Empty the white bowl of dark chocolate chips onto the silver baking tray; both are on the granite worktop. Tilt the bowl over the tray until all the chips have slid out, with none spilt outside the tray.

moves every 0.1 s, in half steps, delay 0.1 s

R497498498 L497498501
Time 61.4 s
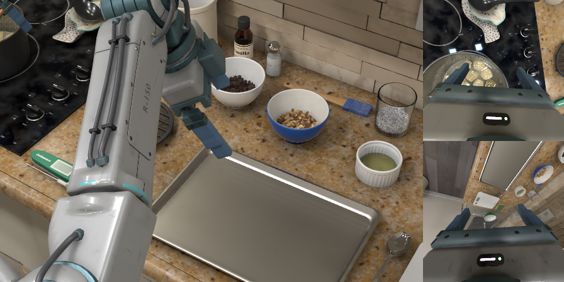C543 R499654425542590512500487599110e464633333 L381727597539590519562489422110e315721520

hold
R501498498503502499500
R508498503507506500500
R517500507513512499500
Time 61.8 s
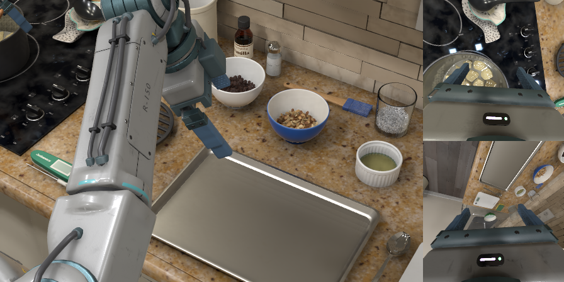C543 R500654425542590512501486599110e464632333 L381727597539590519562489422110e315721520

R529502510519520500500
R539504516525526502500
R551506521531532504500e516562520
R558510524536536504500e522574529
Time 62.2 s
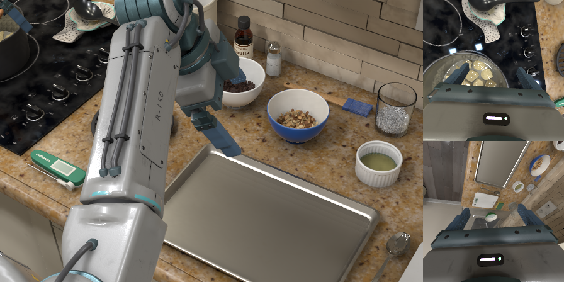C543 R505655427543589517511476597110e465638334 L381727597539590519562490422110e315721520

R567516530540542505500e524600540 L497498498
R576522534543548507500e522604546
R580530538548552510500e525606557
R584538543551556514500e522614568
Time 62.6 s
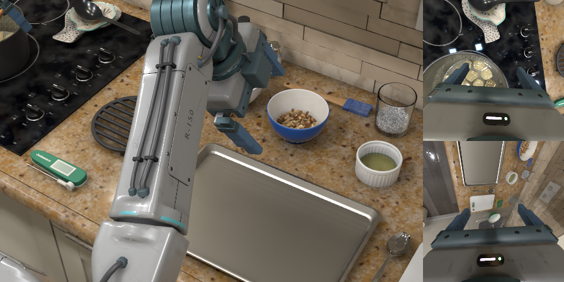C543 R516657432545586526533457584110e469650339 L381727597539590519562490422110e315721520

R584546551551560517500e521622581
R584554558553564521500e516624595
R580566567553566525500
R576578577552568527500
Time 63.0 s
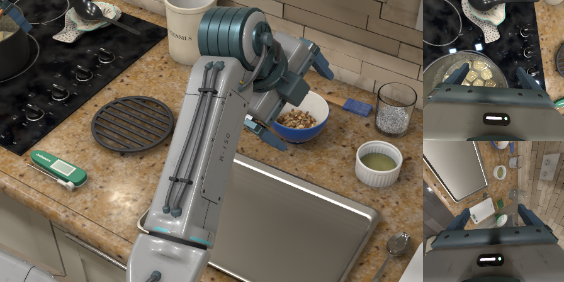C543 R530665440546582535561442555110e472667350 L381727597539590519562490422110e315721520

R567586587549568530500
R558594598547568534500
R544600611543568536500
R529606622541566536500
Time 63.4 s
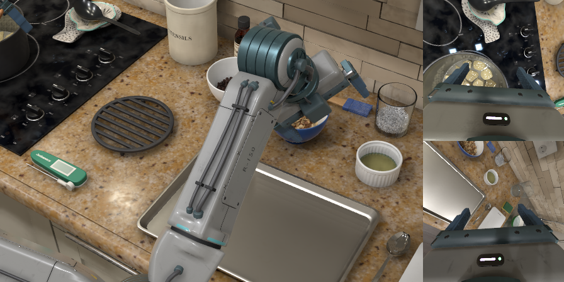C543 R541678453546580540583446513110e473685368 L381727597539590519562490422110e315721520

R514608634538564537500
R497608642533560536500
R480604650531556537500
R464600656526552536500
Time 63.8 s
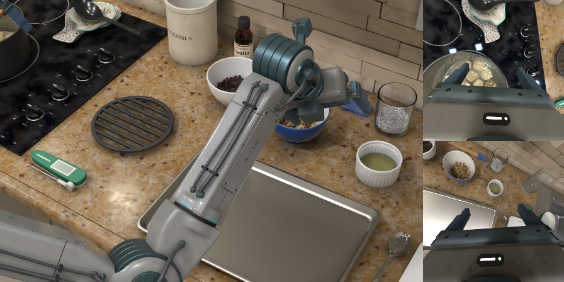C543 R544696473543581541590465474110e469698392 L381727597539590519562490422110e315721520

R450590659522548536500
R437582657517544533500
R425572654513540530500
R419562648511536527500
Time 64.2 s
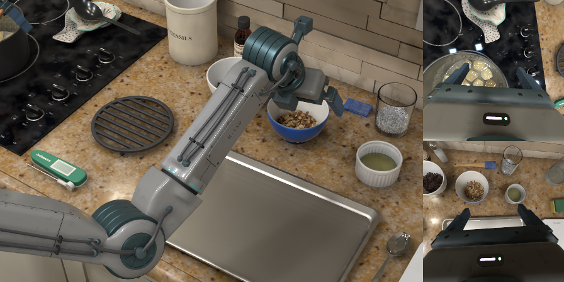C543 R538710498537584540585487448110e461705416 L381727597539590519562490422110e315721520

R415552640509532523500
R413544627508528520500
R415534614505524518500
R419528600505520515500
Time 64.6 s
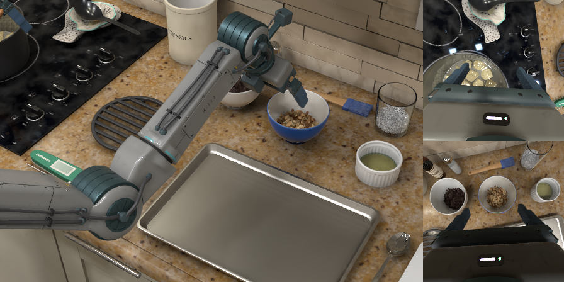C543 R525719519533586538575501434110e451706435 L381727597539590519562490422110e315721520

R428520587502516511500
R438514572503514509500
R450508553503510507500
R464506536501508506500
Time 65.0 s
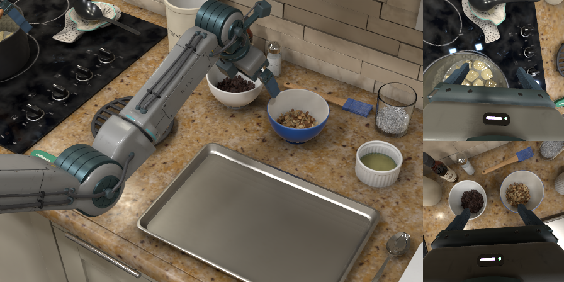C543 R515723533531588537568506427110e443705446 L381727597539590519562489422110e315721520

R477500521
R489498509
R493498503
hold
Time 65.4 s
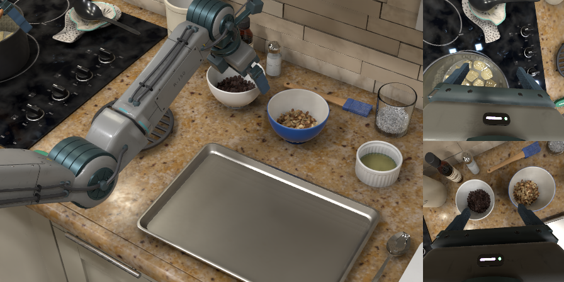C543 R511724537530588536566508426110e440705450 L381727597539590519562489422110e315721520

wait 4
R498496496
R496494495
hold
hold
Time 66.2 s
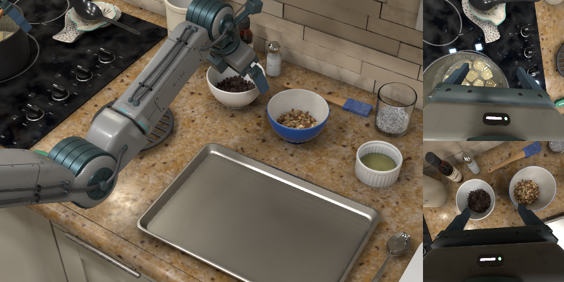C543 R511724537530588536566508426110e440705450 L381727597539590519562489422110e315721520

hold
hold
R502504501500500500460
R505514503500500500460
R509528508500500500460
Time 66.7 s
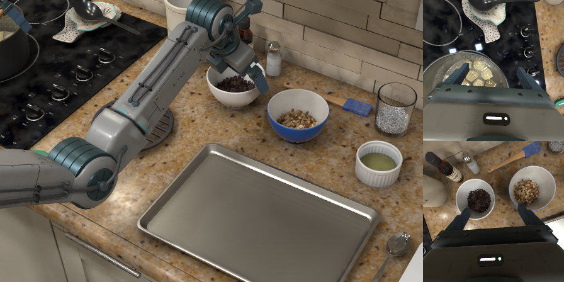C543 R511724537530588536566508426110e440705450 L381727597539590519562489422110e315721520

R513542513
R515552517
R516556520500500500460
R517558521501500498474
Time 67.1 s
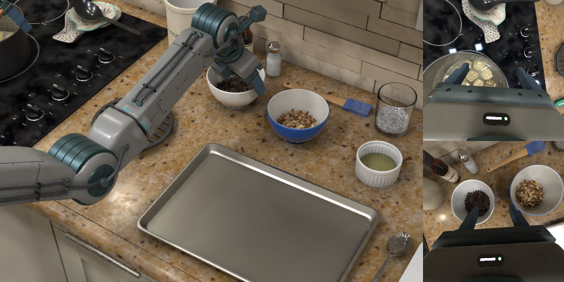C543 R513731539530588536566508426070e440704451 L381727597539590519562489422110e315721520

R517556521
R517550518
R513544516
R509532511500500500500
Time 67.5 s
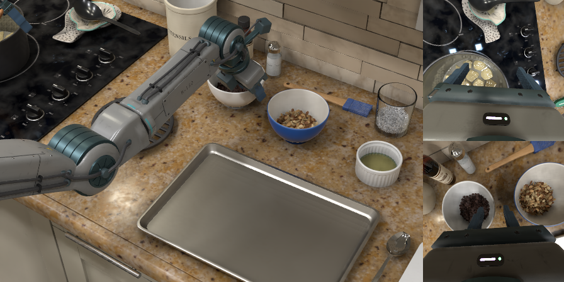C543 R516740543530588536566508426044e440701453 L381727597539590519562489422110e315721520

R506520506
hold
hold
hold
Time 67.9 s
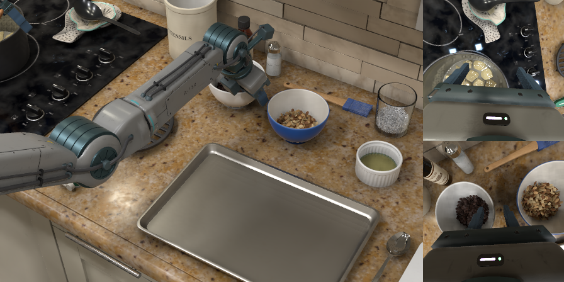C543 R517744544530588536566508426044e441698455 L381727597539590519562489422110e315721520

R498496499500500500460
R498496499500500500460
R498496499500500500460
R498498499500500500464
hold
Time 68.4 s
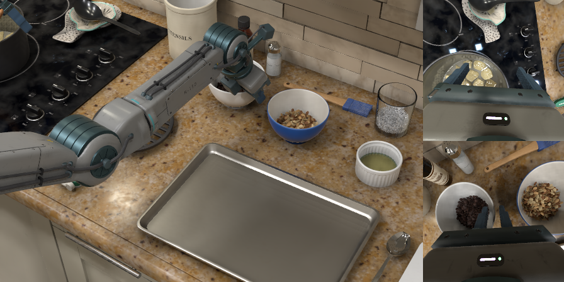C543 R517744544530588536566508426014e441697455 L381727597539590519562489422110e315721520

hold
hold
hold
hold
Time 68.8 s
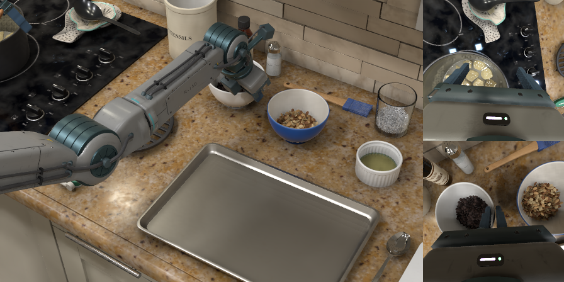C543 R518744544530588536566508426010e441697456 L381727597539590519562489422110e315721520

hold
R498490496
R498480496
R499462487
R501444477501498498500
R504428454503494499500
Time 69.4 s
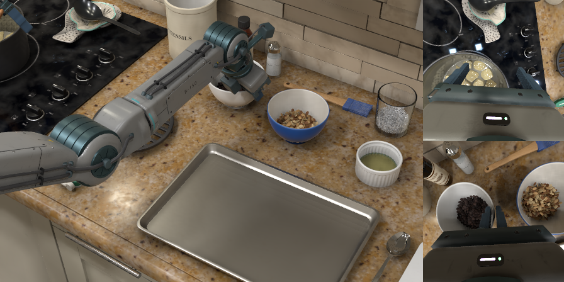C543 R518743544530589535566507426010e441697455 L381728597539590519562489422110e315721520

R508418433503486499500
R512420410502478501500
R518426392500472500500
R523440378497468501500
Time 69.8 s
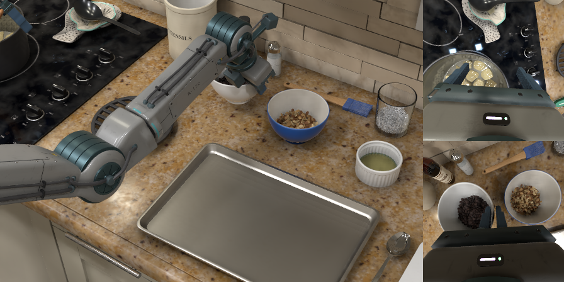C543 R519732536528588537571507430010e444702449 L381727597539590519562489422110e315721520

R526450371493466500500
R526458366485466497500
R526466366479466496500
R525474368474466492500
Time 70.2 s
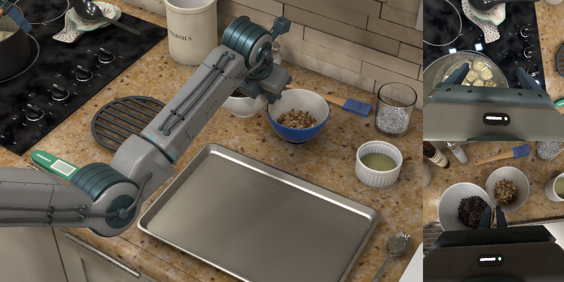C543 R523724517522590539582505443010e451706434 L381727597539590519562489422110e315721520

R526482371471468490500
R528490375467470488500
R528498375464472486500
R527502379462474485500
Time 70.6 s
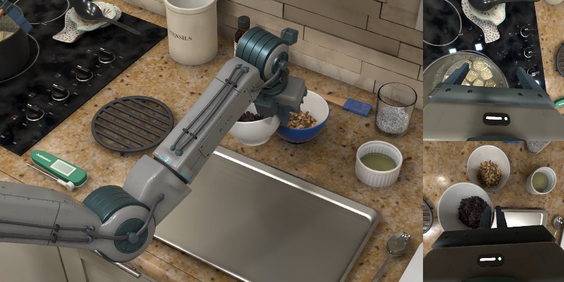C543 R527722497521594528591493458010e457707423 L381727597539590519562489422110e315721520

R527508383462478482500
R525510397465482484500
R520512412469486485500
R514510435476490489500
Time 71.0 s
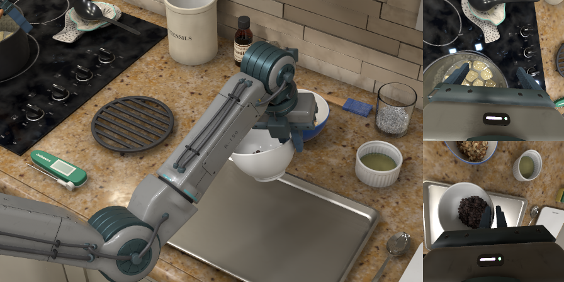C543 R532724479527596512594477473010e458708414 L381727597539590519562490422110e315721520

R507506457482494491500
R502502475
R499498487495498497500
hold
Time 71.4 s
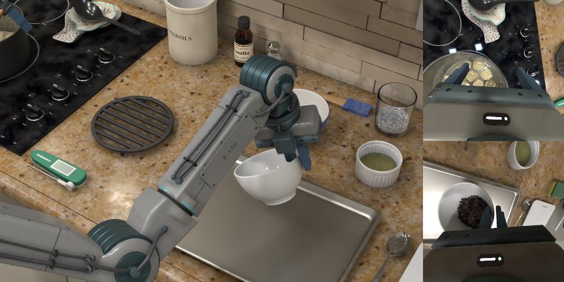C543 R535726471532595503593469480010e458710410 L381727597539590519562490422110e315721520

hold
hold
hold
hold
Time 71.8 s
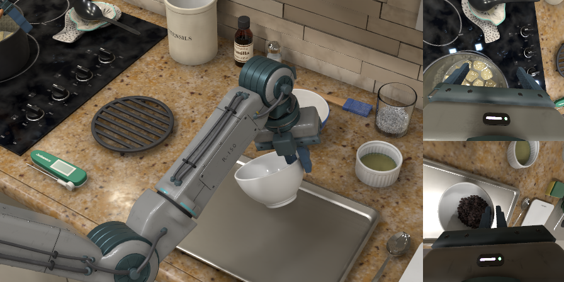C543 R535726470533594502593468481010e458710410 L381727597539590519562490422110e315721520

R494492501
hold
hold
R494492494496500499500
R495490489491500496500
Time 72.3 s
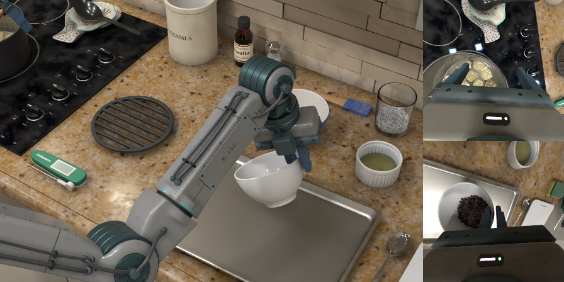C543 R535726471533594502593468481010e458710410 L381727597539590519562490422110e315721520

R494488484481500490500
R492486480471500483500
R489488481462498477500
R487488484459498475500
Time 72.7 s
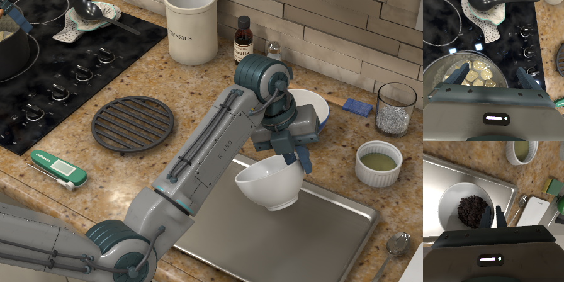C543 R535725469537593495591463484010e457711412 L381727597539590519562490422110e315721520

R486488488457498474500
R484486492457500474500
R482484498458500472500
R482482502460500474500
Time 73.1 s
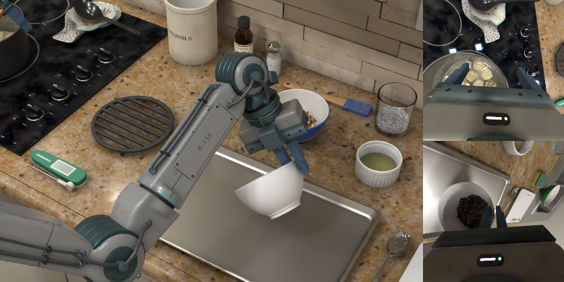C543 R533724466549583475585448495010e451715418 L381727597539590519562490422110e315721520

R480482508462500475500
R481484511464500479500
R481486514466500480500
R481486514469500482500
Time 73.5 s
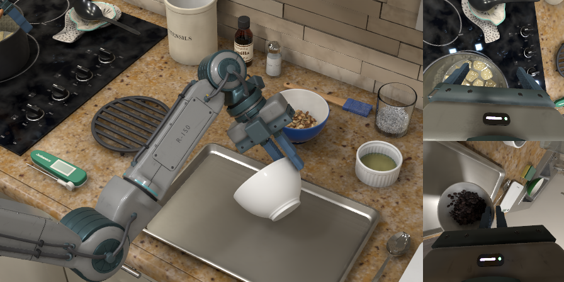C543 R531723467560569459577437507010e444719425 L381727597539590519562490422110e315721520

R484486513473500482500
R487486513477498485500
R492488512480498487500
R497488508482498488500
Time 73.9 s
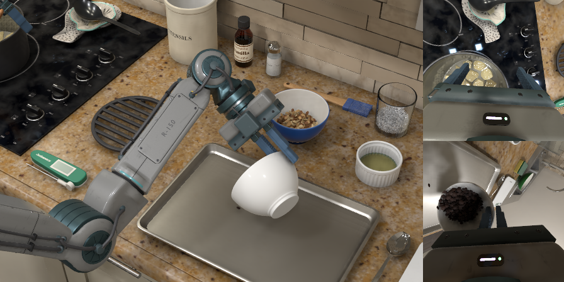C543 R529721469566556450571432517010e438721431 L381727597539590519562490422110e315721520

R504488505485500490500
R512488501484500492500
R519488496487500491500
R527488489486500493500
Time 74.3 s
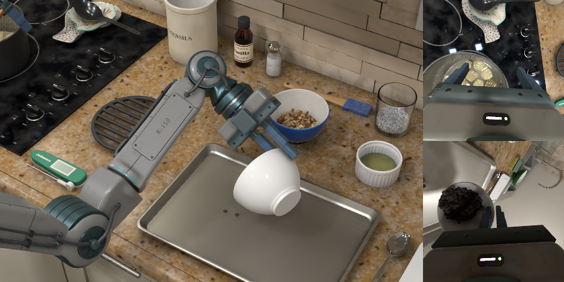C543 R530720471569547445567430524010e436721433 L381727597539590519562489422110e315721520

R535488480487500491500
R540488472487500491500
R547488462487500491500
R550488449488500492500
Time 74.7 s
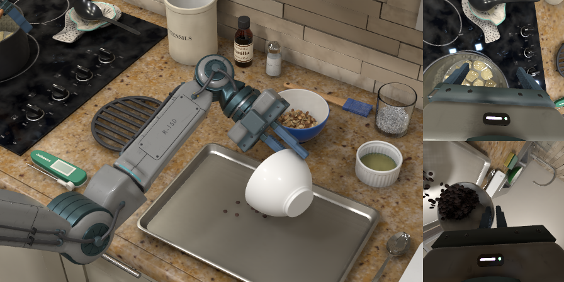C543 R535719469571540442564428529010e438719433 L381727597539590519562489422110e315721520

R547488435488500492500
R536488423486500493500
R511490421486498493500
R485488425486500493500
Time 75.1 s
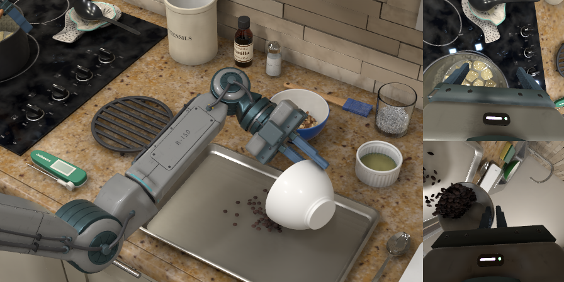C543 R543719460573534440561428533010e443719427 L381727597539590519562489422110e315721520

R449488443487500491500
R421488464487500491500
R398490490487500491500
R389490513488500492500
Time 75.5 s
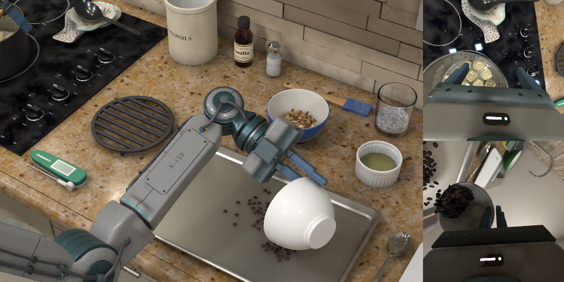C543 R539718450574526439558428539010e440725417 L381727597539590519562490422110e315721520

R391492531488500492500
R396492544488500492500
R404492554487500491500
R410492560487500491500
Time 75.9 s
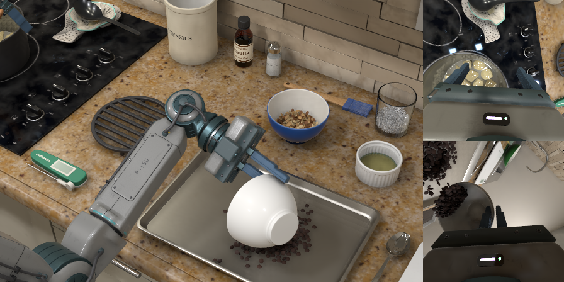C543 R522717453575520437555428543010e429732418 L381727597539590519562489422110e315721520

R415492571487500491500
R421492580487500491500
R432494592488500492500
R448494597488500492500
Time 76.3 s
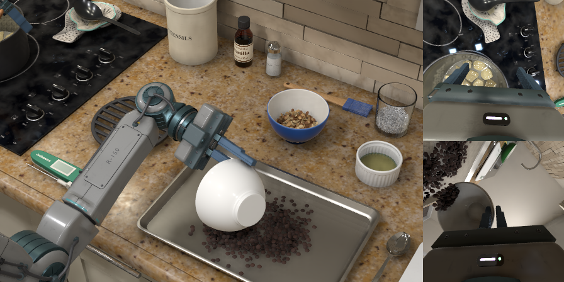C543 R509716464576512436551429548010e417735427 L381727597539590519562490422110e315721520

R475494596488500492500
R502494588487500491500
R531494569487498491500
R553496550487498491500 L499496497
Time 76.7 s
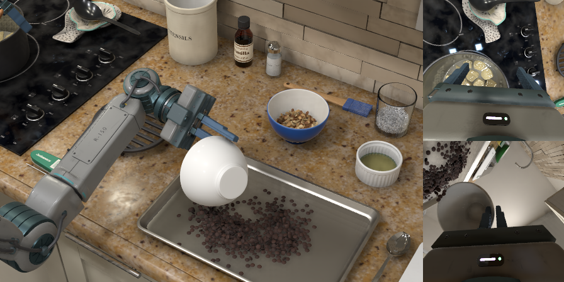C543 R504716479576505435549430552010e412730440 L380727597539590519562489422110e315721520

R566496527487498491500
R569496512484500492500
R559498505482498491500
R541498503479498488500
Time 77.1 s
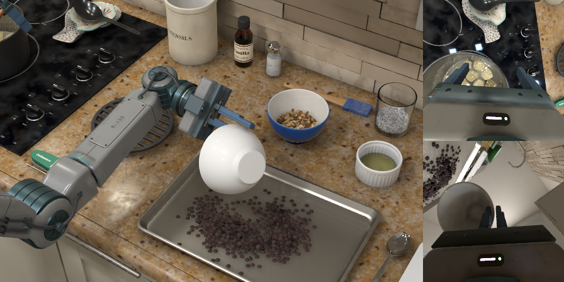C543 R513716485576496436545432557010e419724446 L381727597539590519562489422110e315721520

R522498507478498486500
R506500509480498487500
R499498509483500489500
R496498507488500492500
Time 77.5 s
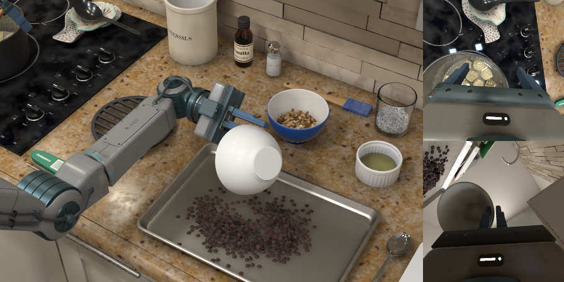C543 R518717487576484437540435565010e423721447 L381727597539590519562489422110e315721520

hold
hold
hold
R497496498498500499500
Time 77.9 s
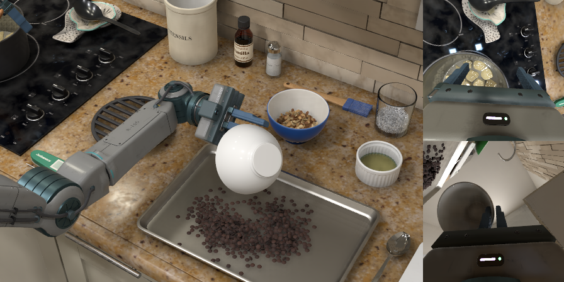C543 R518717488576479438538437568010e423720448 L381727597539590519562489422110e315721520

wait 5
R498496496
hold
hold
R500494500502500501500
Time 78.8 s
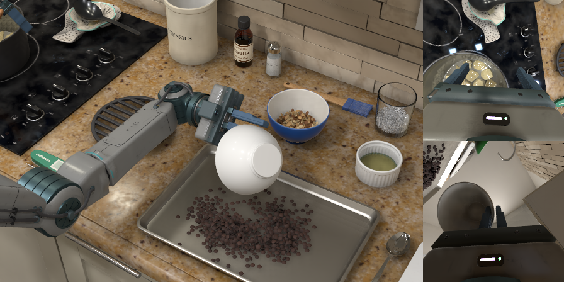C543 R518717488576479438538437568010e423720448 L381727597539590519562489422110e315721520

R498492506507502504500
R496490514518504509500
R495490523528504512500
R493488529538506515500
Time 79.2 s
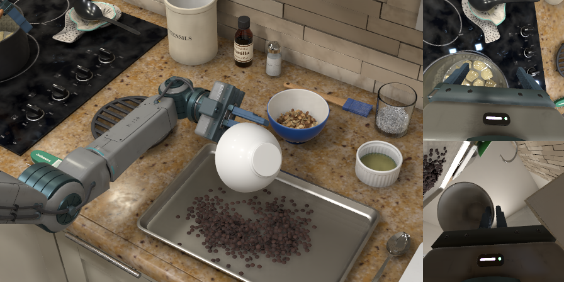C543 R518717489575484436540435564010e424718449 L381727597539590519562489422110e315721520

R492488533544506517500
R493490536548508518500
R493492536550508519500
R494492539549508516500
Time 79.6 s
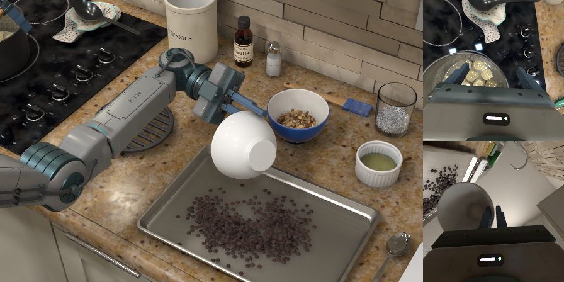C543 R517716494574507433549425546010e425712455 L381727597539590519562489422110e315721520

R492494541549508516500
R492496541549508516500
R491496542549508516500
R493496543551508517500
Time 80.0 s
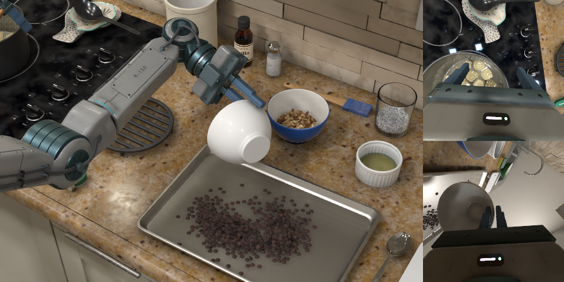C543 R517716501569531435557421522010e427705461 L381727597539590519562489422110e315721520

R495498544551508517500
R494500546550508519500
R495500547548508518500
R494502549548506518500
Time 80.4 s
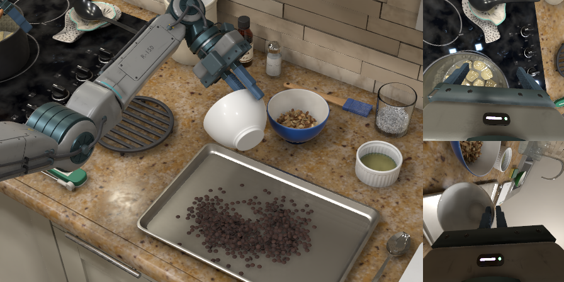C543 R516717508562554444565424498010e430698464 L381727597539590519562489422110e315721520

R496502550550506519500
R495504552550506519500
R496504553550506519500
R497506555550506519500
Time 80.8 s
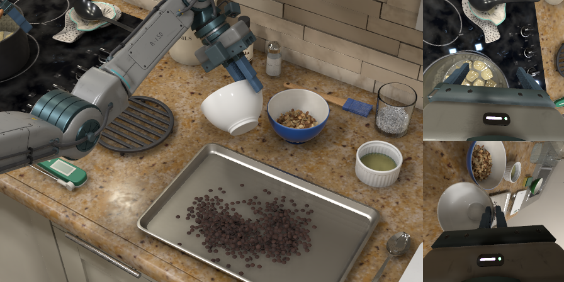C543 R516718517554573459571434476010e433692465 L381727597539590519562489422110e315721520

R497510555550506519500
R497514558550506519500
R499516557550506519500
R499518557551506517500
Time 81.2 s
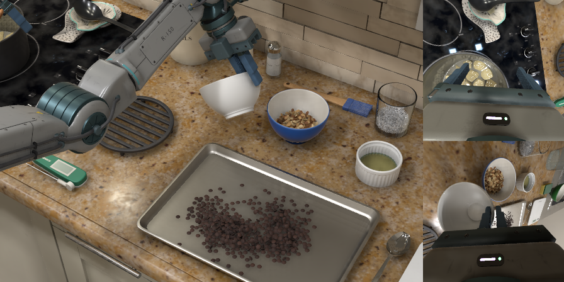C543 R516721526545587478576450458010e437688465 L381727597539590519562489422110e315721520

R500522555551508517500
R501528553552508515500
R502536552552510515500
R502546547551512514500
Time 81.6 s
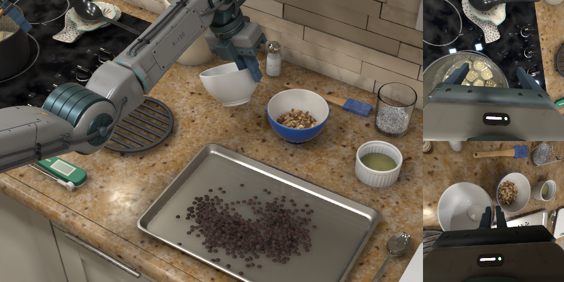C543 R516725535537593501577470444010e440687464 L381727597539590519562489422110e315721520

R503554543551516514500
R503564535549518513500
R503568528546520511500
R501564517538518508500
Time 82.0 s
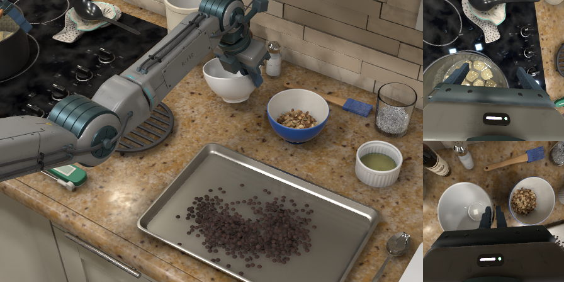C543 R517734542531592523573493432010e441691460 L381727597539590519562489422110e315721520

R498554511529516507500
R498536503518512505500
R497520501
R497508498506504502500
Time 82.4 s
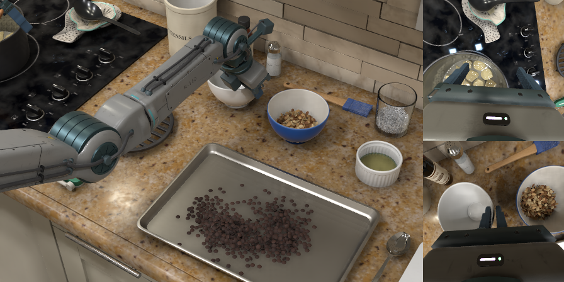C543 R518742544530589534567506426010e441696456 L381727597539590519562489422110e315721520

hold
hold
hold
hold
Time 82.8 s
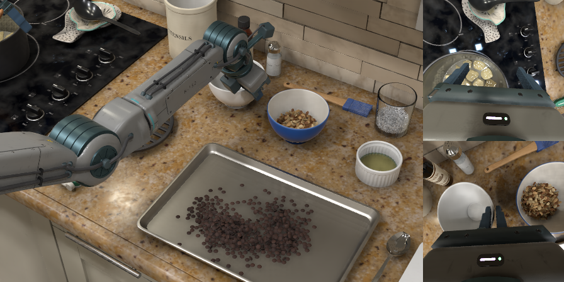C543 R517743544530588536566508425010e441697455 L381727597539590519562489422110e315721520

R497496498
hold
hold
hold
R498498499500500500534
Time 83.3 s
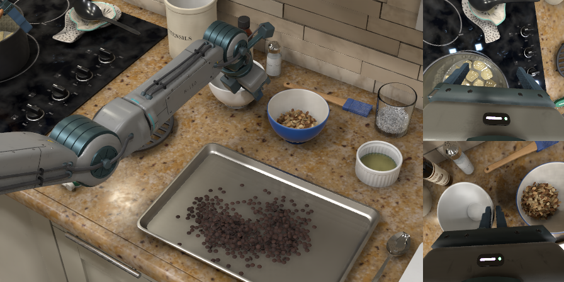C543 R517743544530589536566508425010e441697455 L381727597539590519562489422110e315721520

hold
hold
hold
hold
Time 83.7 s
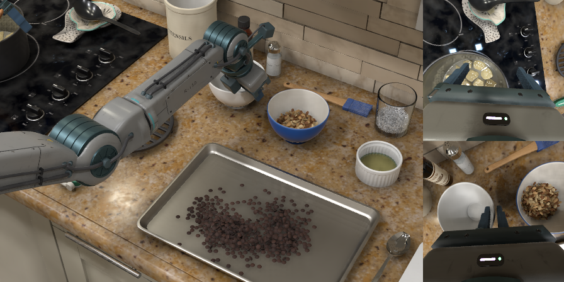C543 R517743544530589536566508425025e441697456 L381727597539590519562489422110e315721520

hold
R498494496
R494490494
R492484490
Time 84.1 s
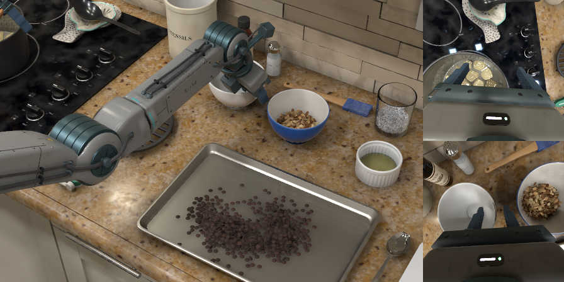C543 R517743544530589536566508425044e441697456 L381727597539590519562489422110e315721520

R485466483501498498500
R478444476501498498531
R472424467
R466408461500500500500
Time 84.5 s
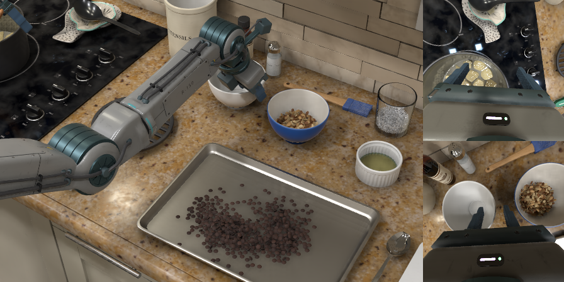C543 R515738542530588536567508426044e440700454 L381727597539590519562489422110e315721520

R462400456
R459396454
R459400454
R462404456
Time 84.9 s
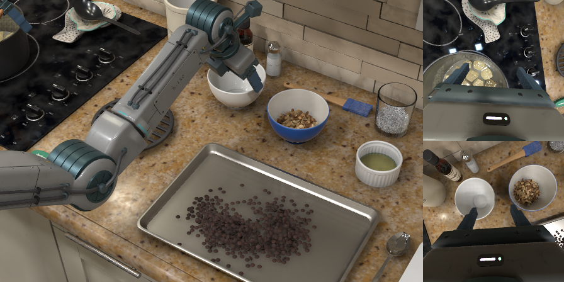C543 R510723536530588536567508426075e439706450 L381727597539590519562489422110e315721520

R467422464
R475442472
R485464483
R492480490
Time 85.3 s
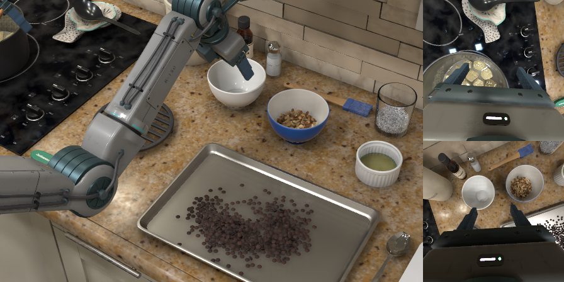C543 R505712530530588536567508426075e439707448 L381727597539590519562489422110e315721520

hold
hold
hold
hold
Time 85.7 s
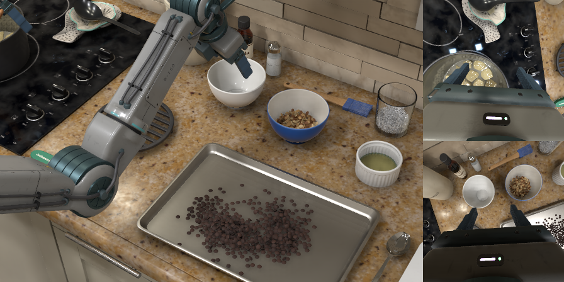C543 R505711530530588536567508426075e440707448 L381727597539590519562489422110e315721520

hold
hold
hold
hold
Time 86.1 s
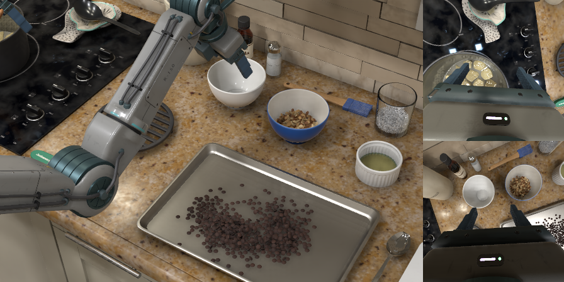C543 R505711530530588536567508426075e440707448 L381727597539590519562489422110e315721520

hold
hold
hold
hold
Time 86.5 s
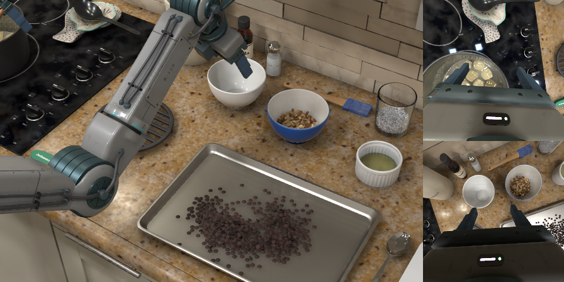C543 R505711530530588536567508426075e440707448 L381727597539590519562489422110e315721520

done
